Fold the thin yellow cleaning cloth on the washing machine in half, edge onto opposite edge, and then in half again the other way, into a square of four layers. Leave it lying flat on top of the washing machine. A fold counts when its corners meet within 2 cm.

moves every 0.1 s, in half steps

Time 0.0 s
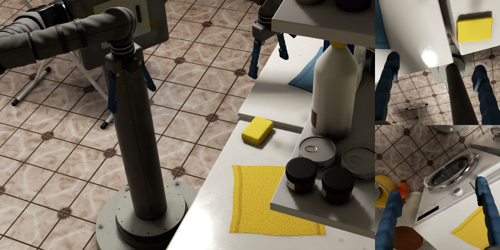C542 R434767582500600500577500564124e354706559 L536782631500600500423500436124e542683707

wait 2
L504498501500498500500
L511496506497494500500
L521492510497490500500
L530490515494486500500
L540488519494482500500
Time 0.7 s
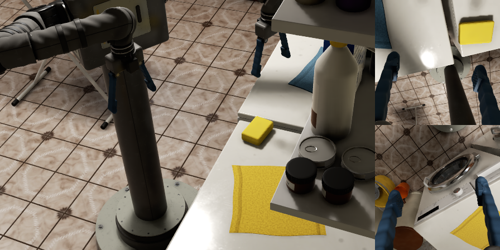C542 R434767582500600500577500564124e353706559 L539781632500600498426499433124e542683710

L547486526493478501500
L554486531492476503500
L555486535490472504500
L558490541489468506500
L558494543487466507500
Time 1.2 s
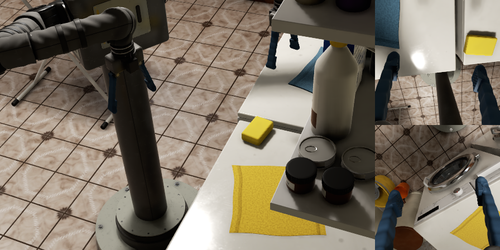C542 R434767582500600500577500564124e353706559 L550778638498600492439492421124e543688723

L558500546487466510500e506550579
L556506546487464513500e508562578
L550514543487464516500e509572576
L541524538486464517500e509580571
L531534531486468520500e512590562
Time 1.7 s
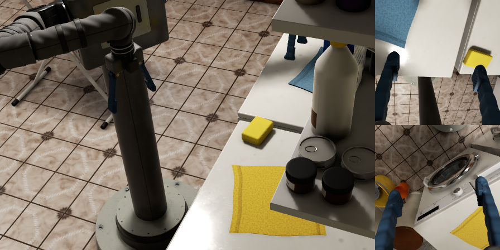C542 R434767582500600500577500564124e353706559 L561780647492598481462479410124e544701739

L524542521486470523500e513598552
L513550510487472527500e516606538
L500556494488476530500e519612524
L489560477488482530500e521616507
L476562459490486530500e524616490
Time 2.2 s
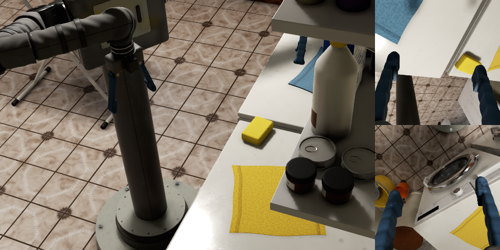C542 R434767582500600500577500564124e353706559 L563790649479593469485465407124e548722747

L464560442492492528500e527614470
L453556428495496528500e528608452
L444550417495502526500e529598436
L437542407497506523500e529586419
L431534399500510520500e528570406
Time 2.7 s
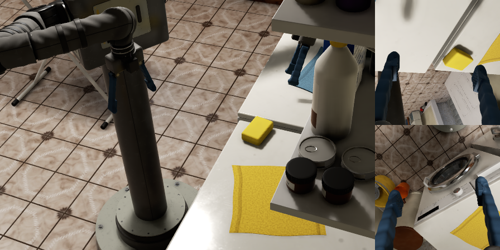C542 R434767582500600500577500564124e354706559 L554801635462585464495459409124e553743738

L427524395503514514500e526556394
L423514393504518510500e525538384
L423508396506520503500e522522378
L427504400508520497500e517506374
L434500404511520491500e512492371
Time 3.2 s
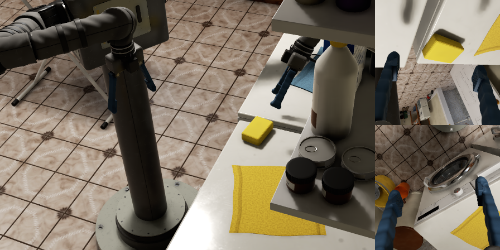C542 R434767582500600500577500564124e354706559 L539804614453584473486462408124e558751714

L440496410513520487500e506478371
L450494417514520480500e500466374
L460492424514520474500e495456380
L471490432512518470500e489446386
L483486438512514467500e485440395
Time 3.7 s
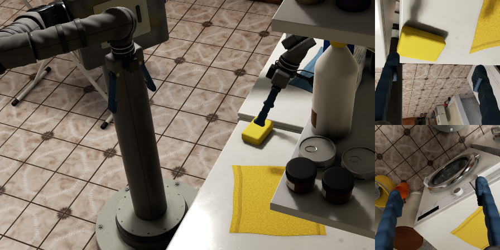C542 R434767582500600500577500564124e354706559 L529803597461591487469474408124e558745689

L492482445511512466500e481436405
L501478450511510466500e478436414
L505476458511508466500e475436425
L511474463508506466500e474440435
L514474469505506469500e476444445
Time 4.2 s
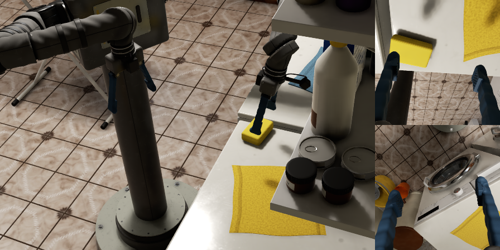C542 R434767582500600500577500564124e354706559 L528799587483598497459490410124e553732672

L515474473504504473500e477450455
L514476477505502477500e480458463
L513480482504502482500e483466472
L510484487503502486500e487474482
hold
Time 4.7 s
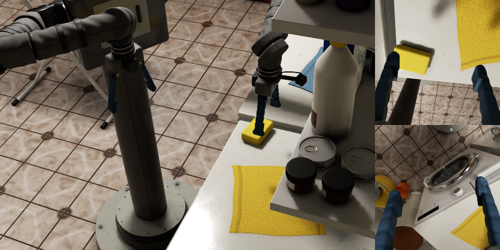C542 R434767582500600500577500564124e354706559 L531795583498600500456499410124e549724664

hold
hold
hold
R514514491501524499494 L501508487
R528528483503548500488 L503516475500502500495
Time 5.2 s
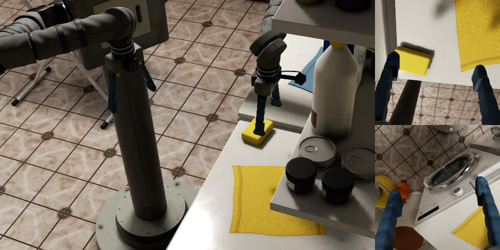C542 R434768582500600500579500562124e354706559 L531794582500600500455500411124e549723664

R539542474504568499500 L504522462500504500500
R541546473504574499482 L504526459500506500493
R541546473503576497500 L505526460
R542546471503576497489 L504526459499506499500
R544546473503576497500 L507526459
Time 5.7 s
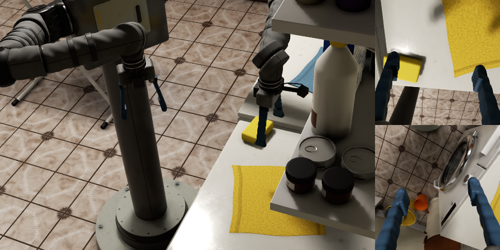C542 R442776577501600502599498517099e360713557 L532799574500600501453500412124e545727656

R545546471503578497494 L505524458499506499500
R545546471503578497500 L504524459
R545546471503578497494 L505526460499504499493
R542546471504576499500 L504526459499504499500
R542544471503576497494 L505526460499506499497
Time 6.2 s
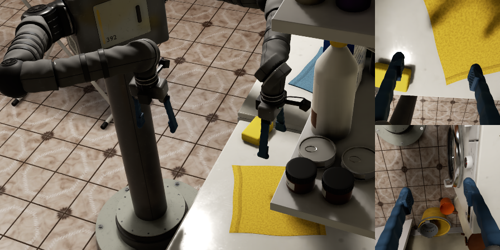C542 R451786571504600504593498463087e366722555 L533804566500600500450500414110e541731649

R544544470503576497500 L504526459
R545544471503576497494 L504526459500506500500
R544546473503576497500 L504526459
R542546471503578497494 L505526458500506500495
R542546471503578497500e528554500 L504526459
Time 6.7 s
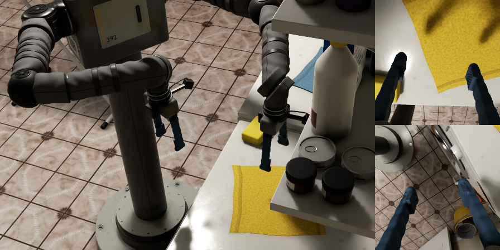C542 R460795565507600503561498421069e372730554 L534810558500600501447501415102e534736640

R544546470503578497494e530554501 L505526460499506499500
R545546471503576497500 L505524460
R542544474503572497500 L505524460499504499500
R530532481503552497500 L504516470
R517518489500530497500 L501510484499502499497
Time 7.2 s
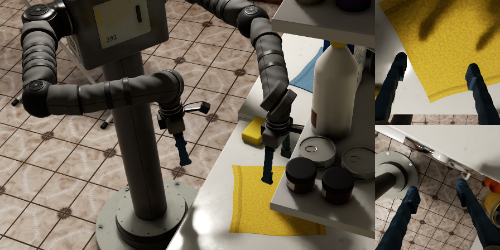C542 R468803560509600502515501401063e379739555 L535814550500600501444500417102e524741632

L500504494
hold
hold
hold
hold
hold
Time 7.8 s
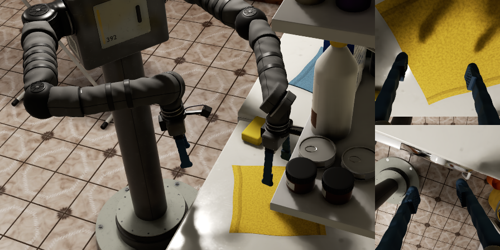C542 R469804559510599501509500400063e379740555 L535815549500600500444500417099e524741631

L501528499
L503554497500502500500
L501570499
L501564499
L501552499
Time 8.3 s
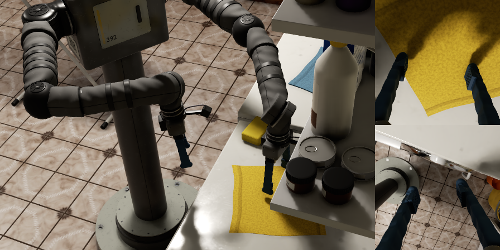C542 R469804559510599501509500400063e379740555 L535825549500600500443500418099e521746630

L500540500
L499524499
hold
R500500500
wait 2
L486510526500494500500
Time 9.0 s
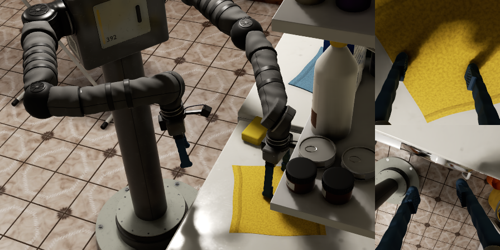C542 R469804559510599501509500400063e379740555 L535828549500600500443500418099e520749630

L472510554500486500500e578482560
L461510580500482500500e595474580
L457512592500480503500e590472583
L454512595501478504500e576476577
L455508591501478504500
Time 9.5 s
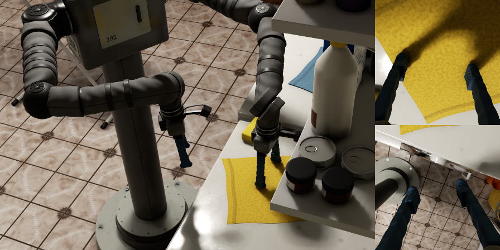C542 R469804559510599501509500400063e379740555 L529828561501600499452500412099e536743643

L467486568
L482464538500488503490
R508504497 L500450514500482503490
R520508494 L516450498501470504482
R542516491 L537460486501458504500
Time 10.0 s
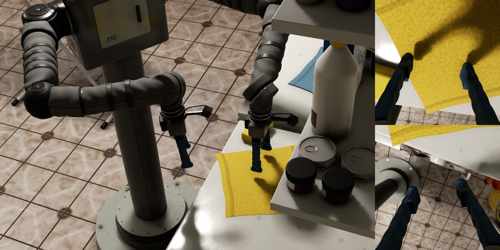C542 R470805559510599501509500400063e380741555 L526822569500600499465499407081e542738650

R566526487 L558468473501452504491
R592536481 L580474461501452504500
R612542475 L597482453500452503492
R620546472 L606488450501456501500
R620546472 L606492450500460500500
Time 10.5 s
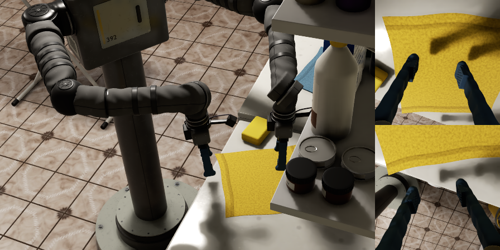C542 R488811555509600502509501400063e398743561 L541817562497600500497500400064e537737644

R595536478 L583496461500472500500
hold
R525508494
hold
L503500497
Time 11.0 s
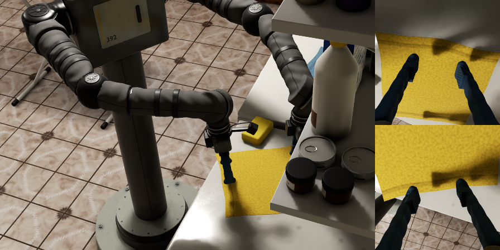C542 R500816552510600501509500400063e412746568 L552816557496600500509500400064e529741636

hold
hold
hold
R499526501500502500492 L500524497500502500492
R497548500500504500500 L499548493
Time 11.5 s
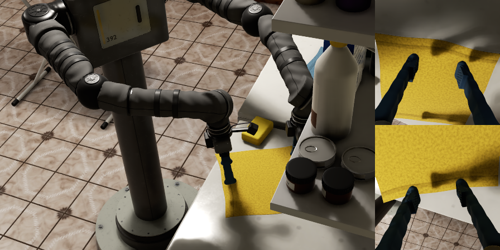C542 R500818552510599501509500400063e412746568 L552818557497600500509500400064e529741636

R497560500 L499560493500504500500
R500552500 L500554494
R500542500500502500500 L500544497
R501534499500502500488 L500534497499502499488
R500524497 L501524499
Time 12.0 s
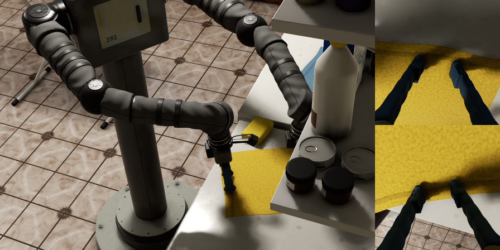C542 R500827552510600501507500400043e412752569 L551827556497600500507500400044e524748633

R500514500500500500488 L501514499500500500488
R500512500
R500512500500500500490 L500512500500500500490
R499514499500500500490 L500514500500500500490
R499514499500500500490 L500514503500500500490
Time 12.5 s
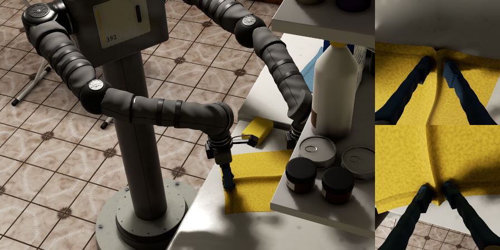C542 R500828552510599500507500400017e413752570 L552828555497600500507500400017e523748632

R499514499500500500490 L500514500500500500490
R499514499500500500494 L499514501500500500493
R500514500500500500494 L499514501500500500494
R499514499 L500514503501500501495
R499512499500500500495 L501512501
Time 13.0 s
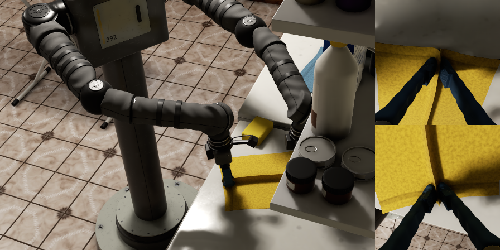C542 R500828552510599500507500400002e412753570 L552828555497600500507500400003e524749632

R499510499 L499510501
R499506499 L499506501
R499504499 L499504501500500500500
hold
hold
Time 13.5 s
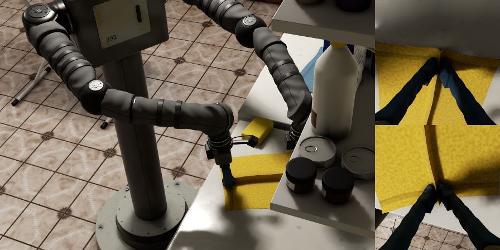C542 R500828552510599500507500400002e412752570 L552828556497600500507500400002e524748632

hold
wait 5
R499482499497500500500 L501482499496500501500
R499460496492500500500 L500460497492500500500
R501434493484500499500 L503434494484500499500e564446552
R504420487479500499500 L504420490479500499500
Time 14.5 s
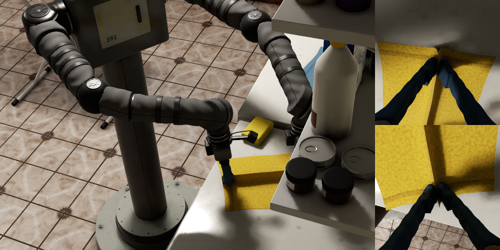C542 R500823551511599496507496400002e411749568 L552823555498600496507496400002e529745636

R513410476473500499500e500446494 L513412479473500499500
R518406462467500499500 L521404464466500500500
R526408447462500499500 L528408449462500499500
R529414436459500499500 L531412435459500499500
R530424421458500498500 L532424422458500498500
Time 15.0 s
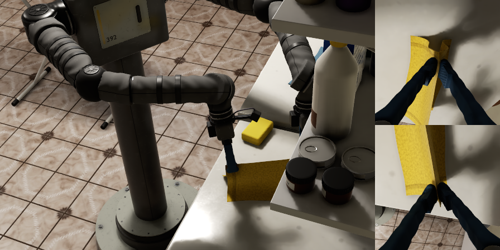C542 R503805544512596475507474404002e413738568 L555806547498596474507474404002e539736646

R530436415459500496500 L530434415459500496500
R521458433469500497500 L522460435470500496500
L512478462
hold
L501498493496500499500
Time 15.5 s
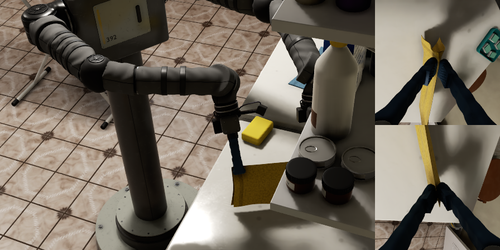C542 R507797532513589457507456411002e416733571 L559797536500590456506456410002e538736645

L501500499
hold
hold
hold
hold
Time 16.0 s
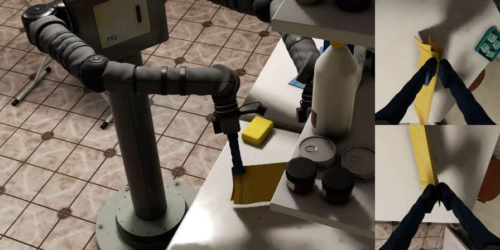C542 R507797532513589456507455411002e416733571 L559797536500590455506456411002e538736646

hold
R497512528493500499500 L499514527493500499500
R496526555484500499500 L498528557484498499500e567500597
R495538579479500499500e497496497 L496540578479500499500
R494546583476500499500e510490507 L494546586475500500500
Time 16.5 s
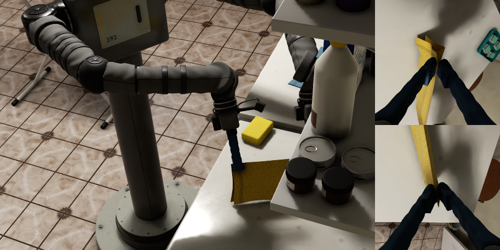C542 R507800539514586451506449414002e415733570 L559800542502587450506450414002e546736657

R492554582476500499500e523482517 L491554586475502500500
R492560582476500499500e536476529 L492560585472500500500
R492560582473502499500e548478542 L492558582470502499500
R492558579473502499500e554490548 L492560582470502499500
R491560578473502499500 L492558582470502499500
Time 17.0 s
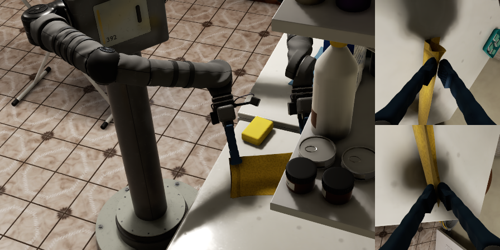C542 R506811555515575436505435425002e422730576 L558812559502576435505435424002e557742682

R492556576473500499500 L494556581470500499500
R494550572473500499500 L494548575472500500500
R495544565476500499500 L493542567475500500500
R493538561477500500500 L495538562476502499500
R493532558479500499518 L495530557479502499518
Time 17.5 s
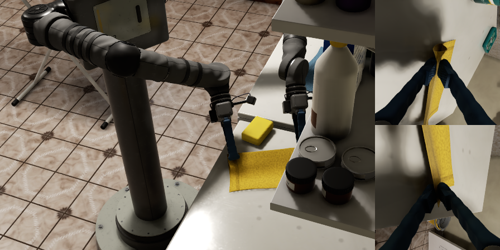C542 R505821569516562423505422437002e433734587 L557821573503563422505422437002e559751702

R496518544 L496518544
R499504527 L499504527492500500500
L500496511
hold
R500498503
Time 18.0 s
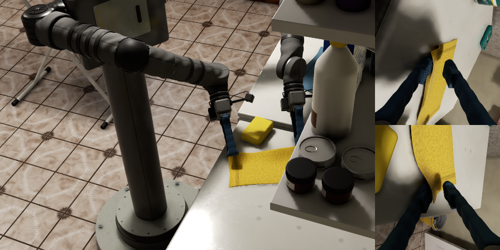C542 R504823575516557420504418443020e437735592 L556823579503558418504418443020e558754709

hold
hold
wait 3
R499492521513500501503 L499490521514500500503
R496480541528500503510 L499478541530500501510
R496454552545500502500 L498452551545500502500
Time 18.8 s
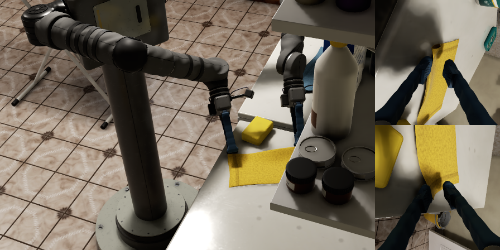C542 R504821579515564425505424436020e436733591 L557821583503564423505423436023e558750710

R496434547554504502514 L495434548554502502517
R497434531555514495500 L490438535551512500500
R497448517551528488500 L489456523544526495506
R494468506545542480500 L490478510534538491500e502466458
R493480496538552476504 L490490501524544487507
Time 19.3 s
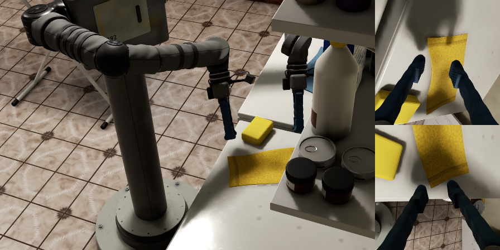C542 R503811584511585449488451414038e427729580 L556812588497584446492446416048e560739706

R487488490535558473500 L487496496520548486500
R484490485534560474500 L487500493518550484506
R481492482534562474500e452542458 L484500490517550483500
R479492476534562474505 L482500487515550484506
R474494472534560474500 L479500485515550484500
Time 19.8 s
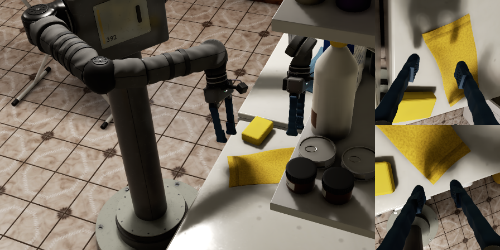C542 R500809581510594467445477420043e418736572 L553812587491590458458458419062e559737697

R470494468532560473500 L477500483515550484507
R467494462532560473500 L474500480517550483500
R464496459532562473504 L473500479515548484506
R461496454534562474500 L472500475515548484500
R457496449534560474500 L469500472515548484506
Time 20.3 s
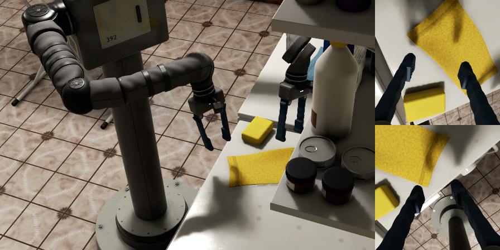C542 R493808573518597483414506449047e402745563 L547812582489595472429472436080e557736685

R454496444534560474500 L466500469515550484500
R451496438534560474504 L463500466517550483506
R450498434534560474500 L463500464517550483500
R446498430532560473500 L461500459517550483507e465486413
R443498424532560473500 L459500456515548484500
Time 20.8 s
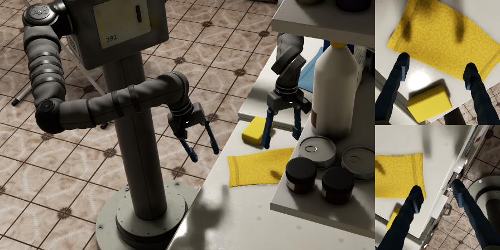C542 R483807561531595495405531492051e382757558 L540812575492599486408487463094e552735669

R441498420532562473505 L456500454515548484506
R438498414534562474500 L456500451515548484500
R440498416532558476500 L456502451514546483500
R454498435522542483500 L467500465510534487500
R473500465 L480500480
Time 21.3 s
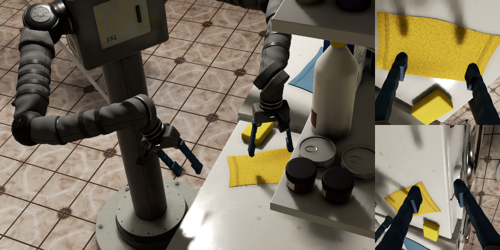C542 R471806545545589500416543535056e362767558 L531812566500600497400500491100e543734651

hold
R497500497 L500500497500502500500
hold
hold
hold
L501532501500502500500
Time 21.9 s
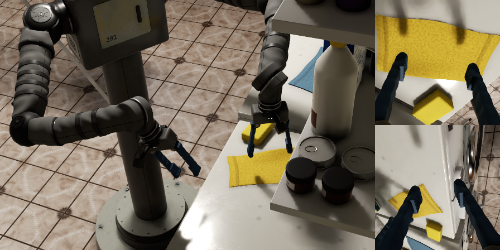C542 R471806544546589500417543537056e361768559 L531812566500600497400500493100e542734650

L506562503500504500500
L506582503
R501500499501500499500 L504578501500504500500
L501562501
R500500500 L499548499500504500500
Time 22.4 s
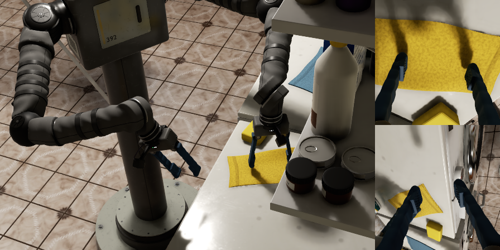C542 R471806544546589500418543537056e360768559 L532825566500600497400500495100e541742649

L490530485500516500500
L477514472499530499500
L462510468500542500500
L449508472500546500500
L436508485500546500500e481504479
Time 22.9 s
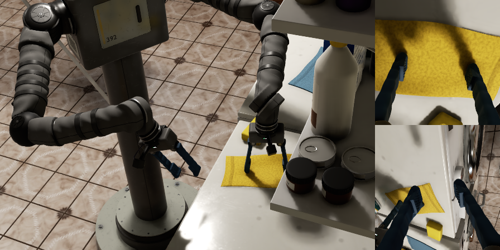C542 R471806545547588500418543537056e360768559 L527828562500600497401500514100e537745645

L428508494500546500500
L424508503500540500500
L425508508500532500500
L443506506500520500500
R501500501 L468502505
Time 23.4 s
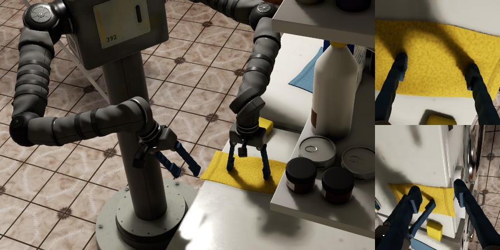C542 R471806545547588500418543537056e360768559 L514828562499600497408500539100e535745642

R507504507 L486480503
R514506517 L494458503499502499490
R523510528499500499500 L496442504490502490500
R530510535497500497500 L493442510481502479478
R536512541 L480448523474504472500
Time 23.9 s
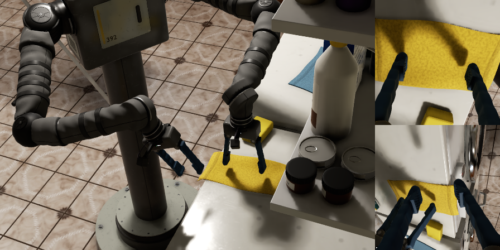C542 R474808548547588500418544537056e363770559 L512820562504600493409506541099e537740644

R537512542499500496500e527526510 L468456538470504468467
R539514546499500496500 L450462557467504465500
R540514548499500496500 L437470573467504465490
R540514548497500494500 L424476585469504466500
R539514546 L422484588471504469500
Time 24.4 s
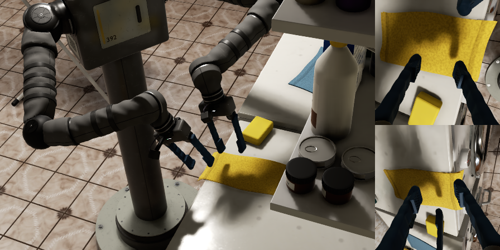C542 R482810557549587499419547536056e368774561 L502813574527592471415537538056e541730650

R526510534 L441490566480504478500
R514506520 L466496537
hold
L496500504
hold
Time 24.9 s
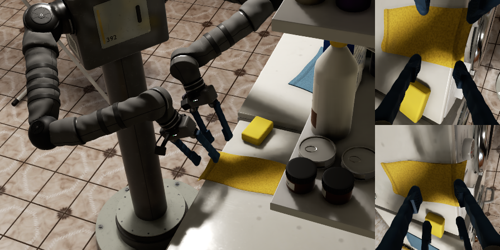C542 R485812561550586498420548536056e371776562 L495812582535586462420548536056e539727647

hold
R486514503494498486497 L482514504496496487497
R470528507490496473496 L465530507490494473496
R455542512484496462500 L451542513486496463500
R451546513483496458500 L448548516483496458500
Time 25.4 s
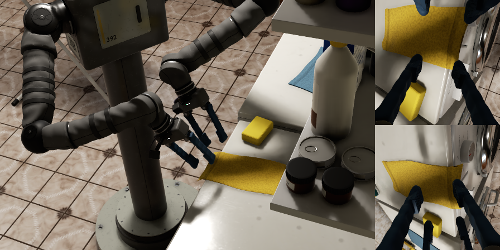C542 R481815562560580495425558532052e361783566 L490815583545580460425558532052e531727638

R455552517481498456500 L455550517481498456500
R459554516483498458500 L461552514481500459500
R479554510486500466500 L479552507484500468500
R501552501491500477500 L501552499490500479500
R523542491496500487500 L524540490496500487500
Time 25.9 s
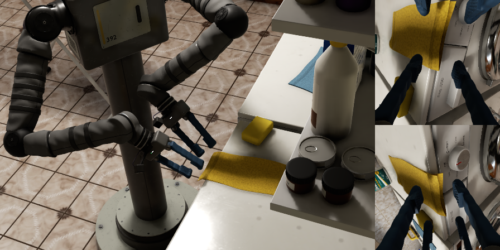C542 R475826565578562488442578524052e342798579 L484826586563561452442578524052e508733622

R538528484 L537528486
R542514483 L542514483e544528524
R541506484 L541506484e558534532
R528502488 L530502490e548530528
L517500494
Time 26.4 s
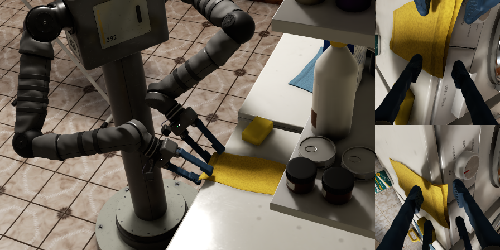C542 R483830562579560488444580523052e348801580 L492829583565559452444580523052e514739625

hold
hold
hold
L500500500
R504500499 L504502499
R511502494 L510502496
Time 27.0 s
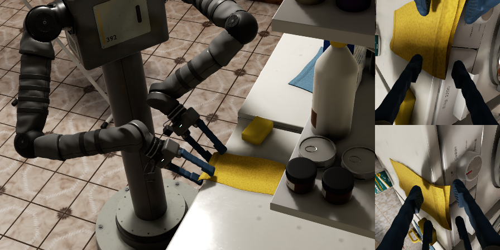C542 R484830561579559488444580523052e349801580 L492830582564559452444580524052e516740626

R514498494 L514498494
R511488494 L510486496
R504478499500500500474 L506478497500500500474
R501476499 L501476499
R500480500500500500460 L500480500500500500460
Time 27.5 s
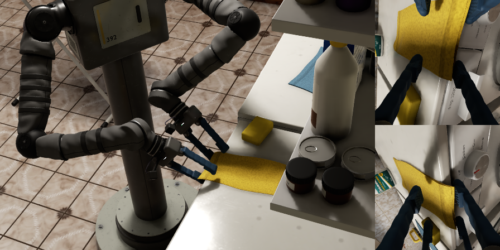C542 R485827561579559488444580523052e351800579 L494827581564559452444580524045e518738627

R500486500500500500460 L500488500500500500460
R500492500500500500460 L500492500500500500466
R500494500500500500461 L503492497
L500494500
R508478494
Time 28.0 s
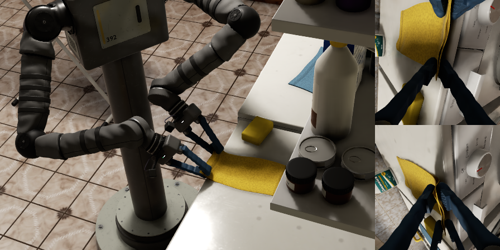C542 R485825561580559488444580523002e351800579 L494825581564560452444580524002e518737627

L500496500
R497498500
hold
hold
hold
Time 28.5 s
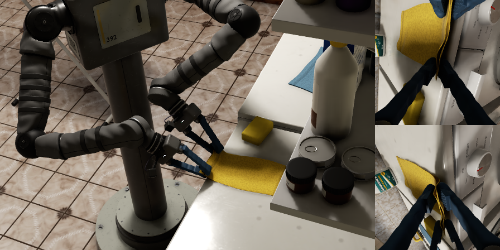C542 R485825560580559488444580523002e351799578 L494825581564559452444580524002e518736627

hold
hold
hold
hold
hold
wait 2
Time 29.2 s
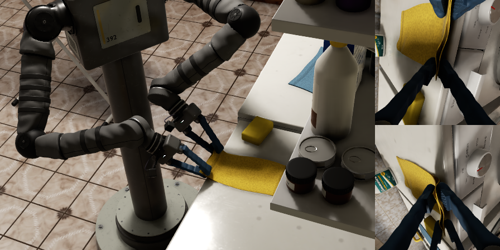C542 R485825560579559488444580523002e351799578 L494825581564559452444580524002e518736627

hold
hold
hold
hold
hold
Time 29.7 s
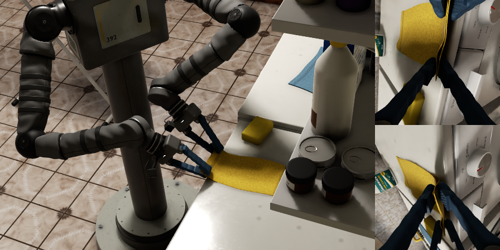C542 R485825560580559488444580523002e351799578 L494825581564559452444580524002e518736627

hold
hold
hold
hold
hold
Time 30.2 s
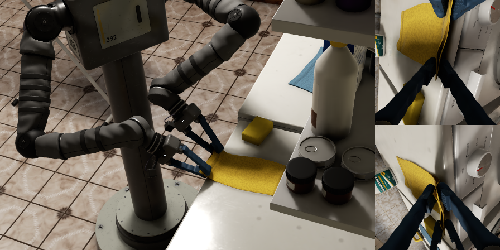C542 R485825560579559488444580523002e351799578 L494825581564559452444580524002e518736627

hold
hold
hold
hold
hold
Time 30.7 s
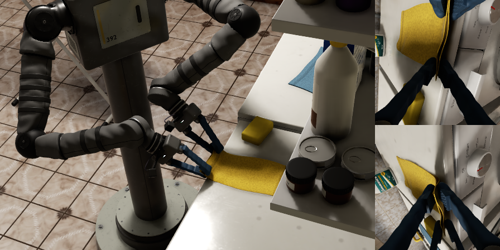C542 R485825560580559488444580523002e351799578 L494825581564559452444580524002e518736627

hold
hold
hold
hold
hold
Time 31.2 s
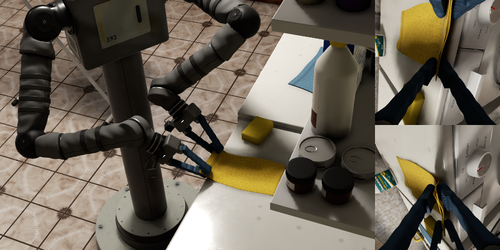C542 R485825560579559488444580523002e351799578 L494825581564559452444580524002e518736627

hold
hold
hold
hold
hold
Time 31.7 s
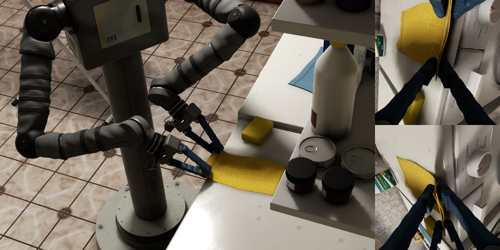C542 R485825561580559488444580523002e351799578 L494825581564559452444580524002e518736627

hold
hold
hold
R496486501504500516500e518468470 L494488503504500516500
R490474504512500531500e536440446 L489476506512500531500
R485462507517500542500 L485464507517500542500
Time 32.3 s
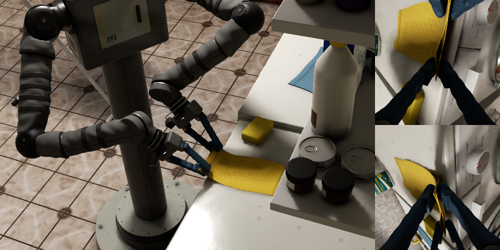C542 R484822561574566490437574526002e353796575 L493823582559567454437573526002e521735630

R476460510520500548500 L477460509520500548500
R461454514520500551500 L462452513519500549500
R449448520520500551500 L449448520519500549500
R449444520520500551500 L449442520519500549500
R462442516520500551500 L463440514520500548500
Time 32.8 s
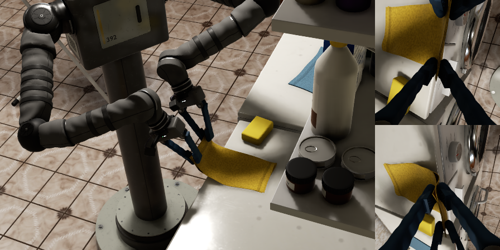C542 R476813564548588500418545535002e363778563 L485813585533588465417545534002e534728641

R492440503522500549500 L492440503520500548500
R517442494519498547500 L518442493517502545500
R523456491514500534500 L524458490512502534500
hold
R504488499 L506490497501500507500
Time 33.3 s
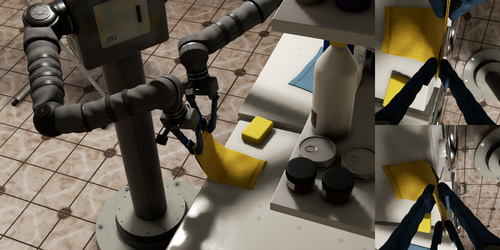C542 R478804563525596510410520538002e380760558 L487804585510596474410520538002e544727654

R501496499
hold
hold
hold
hold
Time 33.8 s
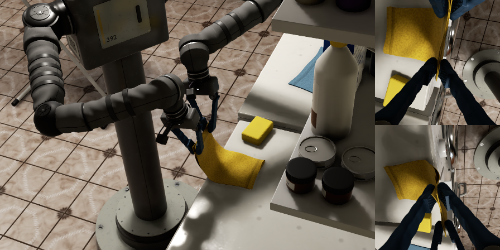C542 R478804563525596510410520538002e380759558 L487803584510596474410520538002e544727654

hold
hold
hold
hold
hold
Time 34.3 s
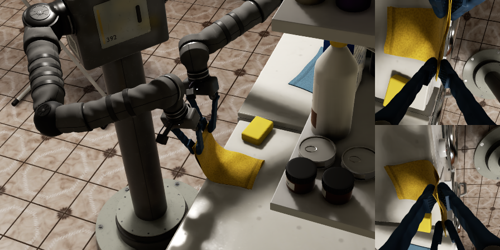C542 R478804563525596510410520538002e380759558 L487803584510596474410520538002e544727654

hold
hold
hold
hold
hold
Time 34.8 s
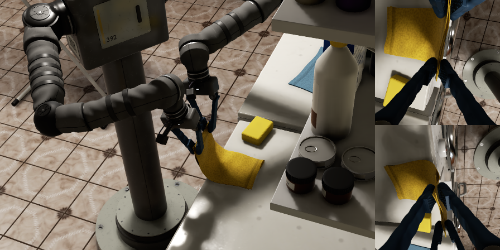C542 R478804563525596510410520538002e380759558 L487804584510596474410520538002e544727654

hold
hold
hold
hold
hold
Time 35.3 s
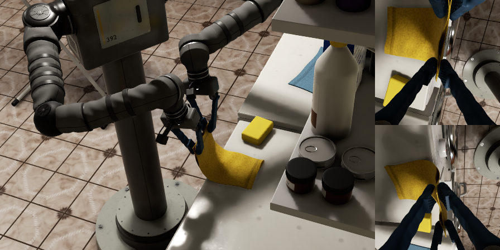C542 R478804563525596510410520538002e380759558 L487804584510596474410520538002e544727654

hold
hold
hold
hold
hold
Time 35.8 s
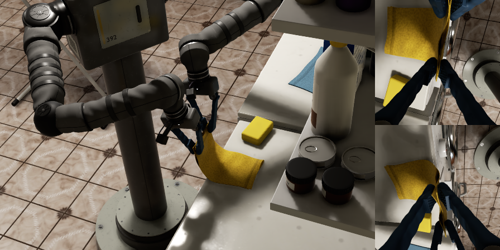C542 R478804563525596510410520538002e380759558 L487804584510596474410520538002e544727654

hold
hold
hold
hold
hold
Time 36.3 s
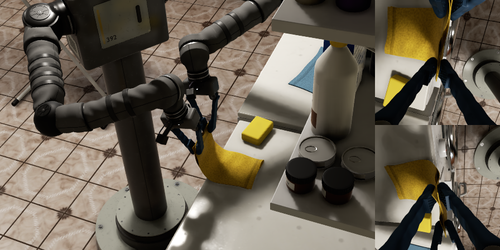C542 R478804563525596510410520538002e380759558 L487804584510596474410520538002e544727654

hold
hold
hold
hold
hold
hold
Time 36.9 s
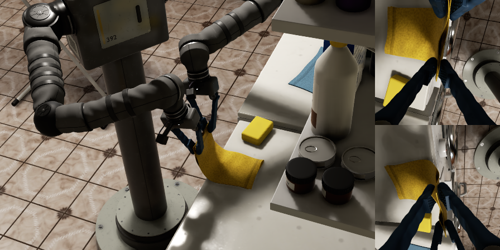C542 R478804563525596510410520538002e380759558 L487804584510596474410520538002e544727654

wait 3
R524490490 L525492491501500501500
R551484480 L551484480503500506500
R572488473500500503500 L572488473506500514500
R578500470500500506500 L579500471509500520500
R576516471501500507500 L579516471512500525500
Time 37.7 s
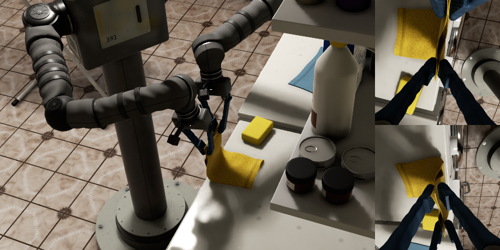C542 R488802560524597511409518538002e390756560 L496802581505597477409514538002e547729659

R575530473503500508500 L579528471512500528500
R571542474503500508500 L575538473512500531500
R566550475503500511500 L571546474510498532500
R559556477501500510500 L562554477510498532500
R551560480501500510500 L554556480510500530500
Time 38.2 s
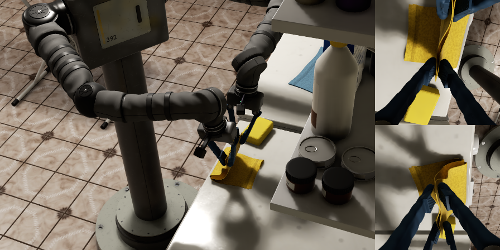C542 R502810555517598514408510538002e411752569 L511809575484598486408490538002e550738663

R541560484 L544556484509500525500
R532558487 L535554487507500521500
R525556488500502503500 L528552488507500518500
R520554491 L523550491506500517500
R513540493 L514538494
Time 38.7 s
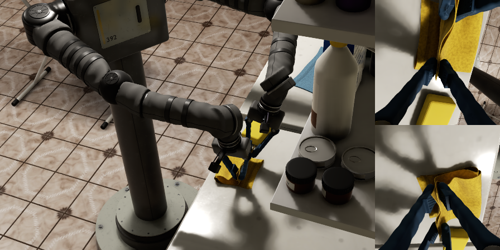C542 R508822552513598516408506538002e426752581 L518820572468594492411473537002e547747660

R506522497499500501500
hold
L503502500501498501500
hold
hold
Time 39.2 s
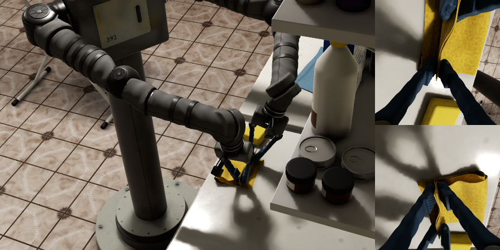C542 R509824552513598515408506538002e429752584 L519823572465594493412470537002e547750659

hold
hold
hold
hold
hold
hold
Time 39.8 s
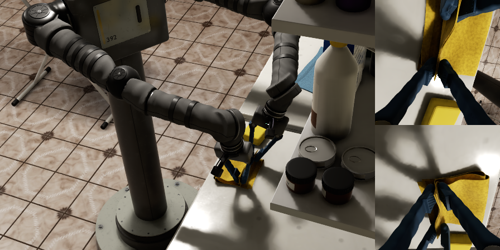C542 R509824552513598515408506538002e429752584 L519823572465593493412470536002e547750659

hold
hold
hold
hold
hold
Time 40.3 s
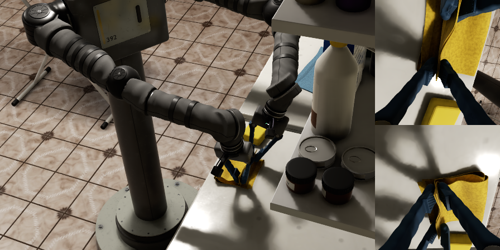C542 R509824552513598515408506538002e429752584 L519823572465594493412470536002e547750659

hold
hold
hold
hold
hold
hold
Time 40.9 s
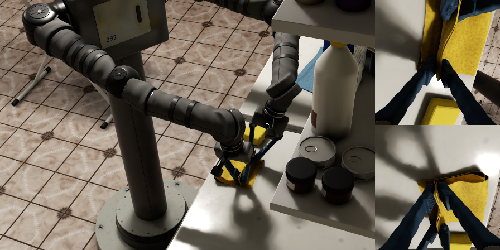C542 R509824552513598515408506538002e429752584 L519823572465593493412470536002e547750659

hold
hold
hold
hold
hold
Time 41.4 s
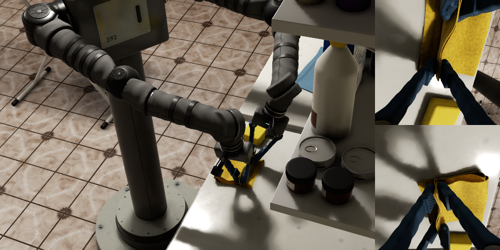C542 R509824552513598515408506538002e429752584 L519823572465593493412470536002e547750659

hold
hold
hold
R497498500 L499498501
R493496501500500503521 L497498503500500500522
R493496501 L496498501
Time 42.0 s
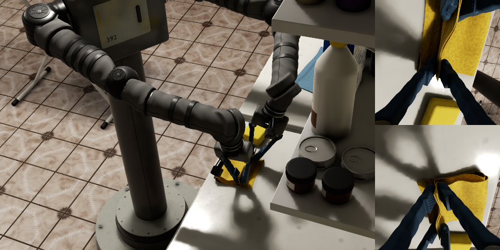C542 R509824552513598515408506538002e429753584 L519823572465593493412470536002e547749659

L499498501
R497498500
hold
hold
hold
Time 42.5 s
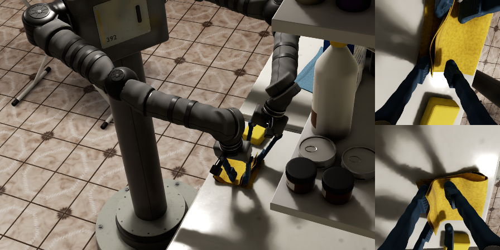C542 R508824552512598515408505538023e428752583 L519823572465594493412470536025e547749659

hold
hold
R523498491497500489503 L518500493497500494503
R542496483491500477507 L538498484496500487506
R561488475488500469500 L556488477491500477500
R561476475487500468523 L561474475488500472523
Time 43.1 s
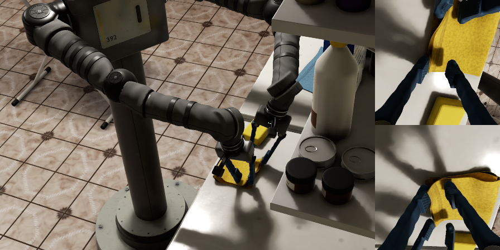C542 R513823550520597512409514538030e427754582 L523822570470595491410476537031e547749659

R538446484490500476500 L544444487488500469500
R507418496494500486512 L523416503488500469512
R463406509499500496500 L493406524490500473500
R434414522501500501500e406494427 L478414543490500479500
R438442520 L476442538494500486500
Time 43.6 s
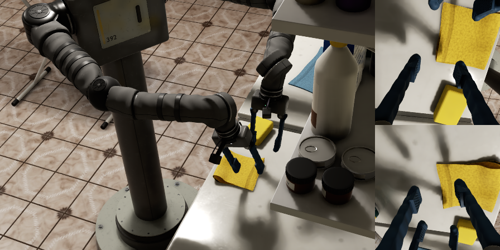C542 R513809549530595507411525537058e415752572 L527808571490598483408497538058e550739664

R461470514
R483490506 L493490510
hold
hold
hold
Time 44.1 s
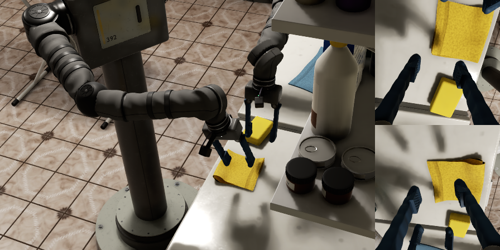C542 R508805551529595508410524537058e410753568 L525804574493598481408500538058e552736667

R490524504506500511500 L479526499500502500513
R480546509509500523500 L455550498500502500526
R475566512513500532500 L438572498
R472570512514500534500 L435578498500500500527
R475562512510500527500 L450568499
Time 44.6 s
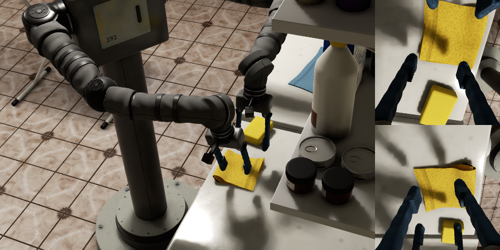C542 R505814552515598515408508538058e417752573 L517813574493598482408500539081e550740664

R477550509507500518500 L467556502499500501509
R479540507 L484542502
R480534509 L492534503500500500504e497512497
R480530509 L494528503500500500500e497508497
R482524507 L494526503
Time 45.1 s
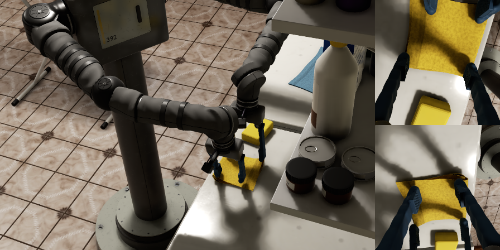C542 R501822554507598518408500538058e419754575 L513822574493598482408500539094e549745663

R485522507 L494524503
R489520506 L494522503
R492518503 L496518501
R496512501 L497514500
hold
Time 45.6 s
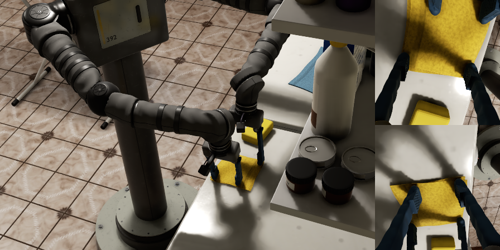C542 R499826555507598518408500538058e416757573 L512826575492598482408500539094e549747662

R497504500 L500502500
R499492499 L500488500
R499478499499500499504 L501472501
R499450493499500496500 L503444506
R496424487497500492508 L503422511
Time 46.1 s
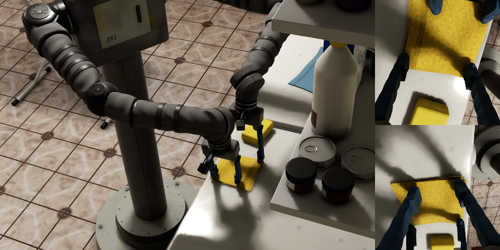C542 R498823555507598517408500538058e415756572 L512823575492598482408500539094e549745663

R496406482496500490500 L504406516
R493402479496500490504 L504402518
R493400479496500490500 L504400518
R493406482497500489500 L506406520
R494432486 L503432514
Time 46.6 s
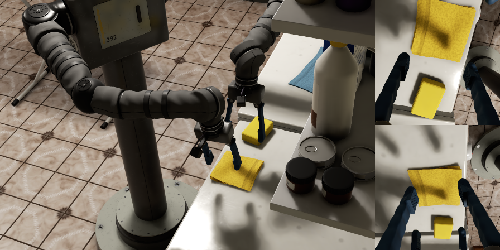C542 R497804551515598514408508538070e408747566 L513804578493598481408500538094e552735667

R497462492
hold
hold
R500498500 L500498500
hold
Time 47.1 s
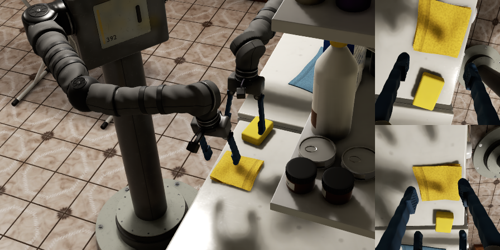C542 R496799550517598514408510538070e406745565 L513799579492598481408500539094e552732668

hold
hold
hold
hold
hold
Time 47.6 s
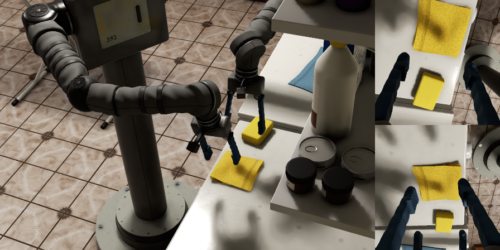C542 R497799550517598514408510538070e406745565 L513799579492598482408500539094e552732668

hold
hold
hold
hold
hold
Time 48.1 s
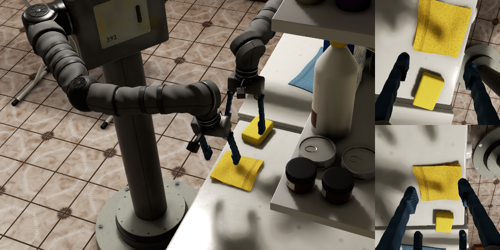C542 R497799550517598514408510538070e406745565 L513799579492598482408500539094e552732668

done
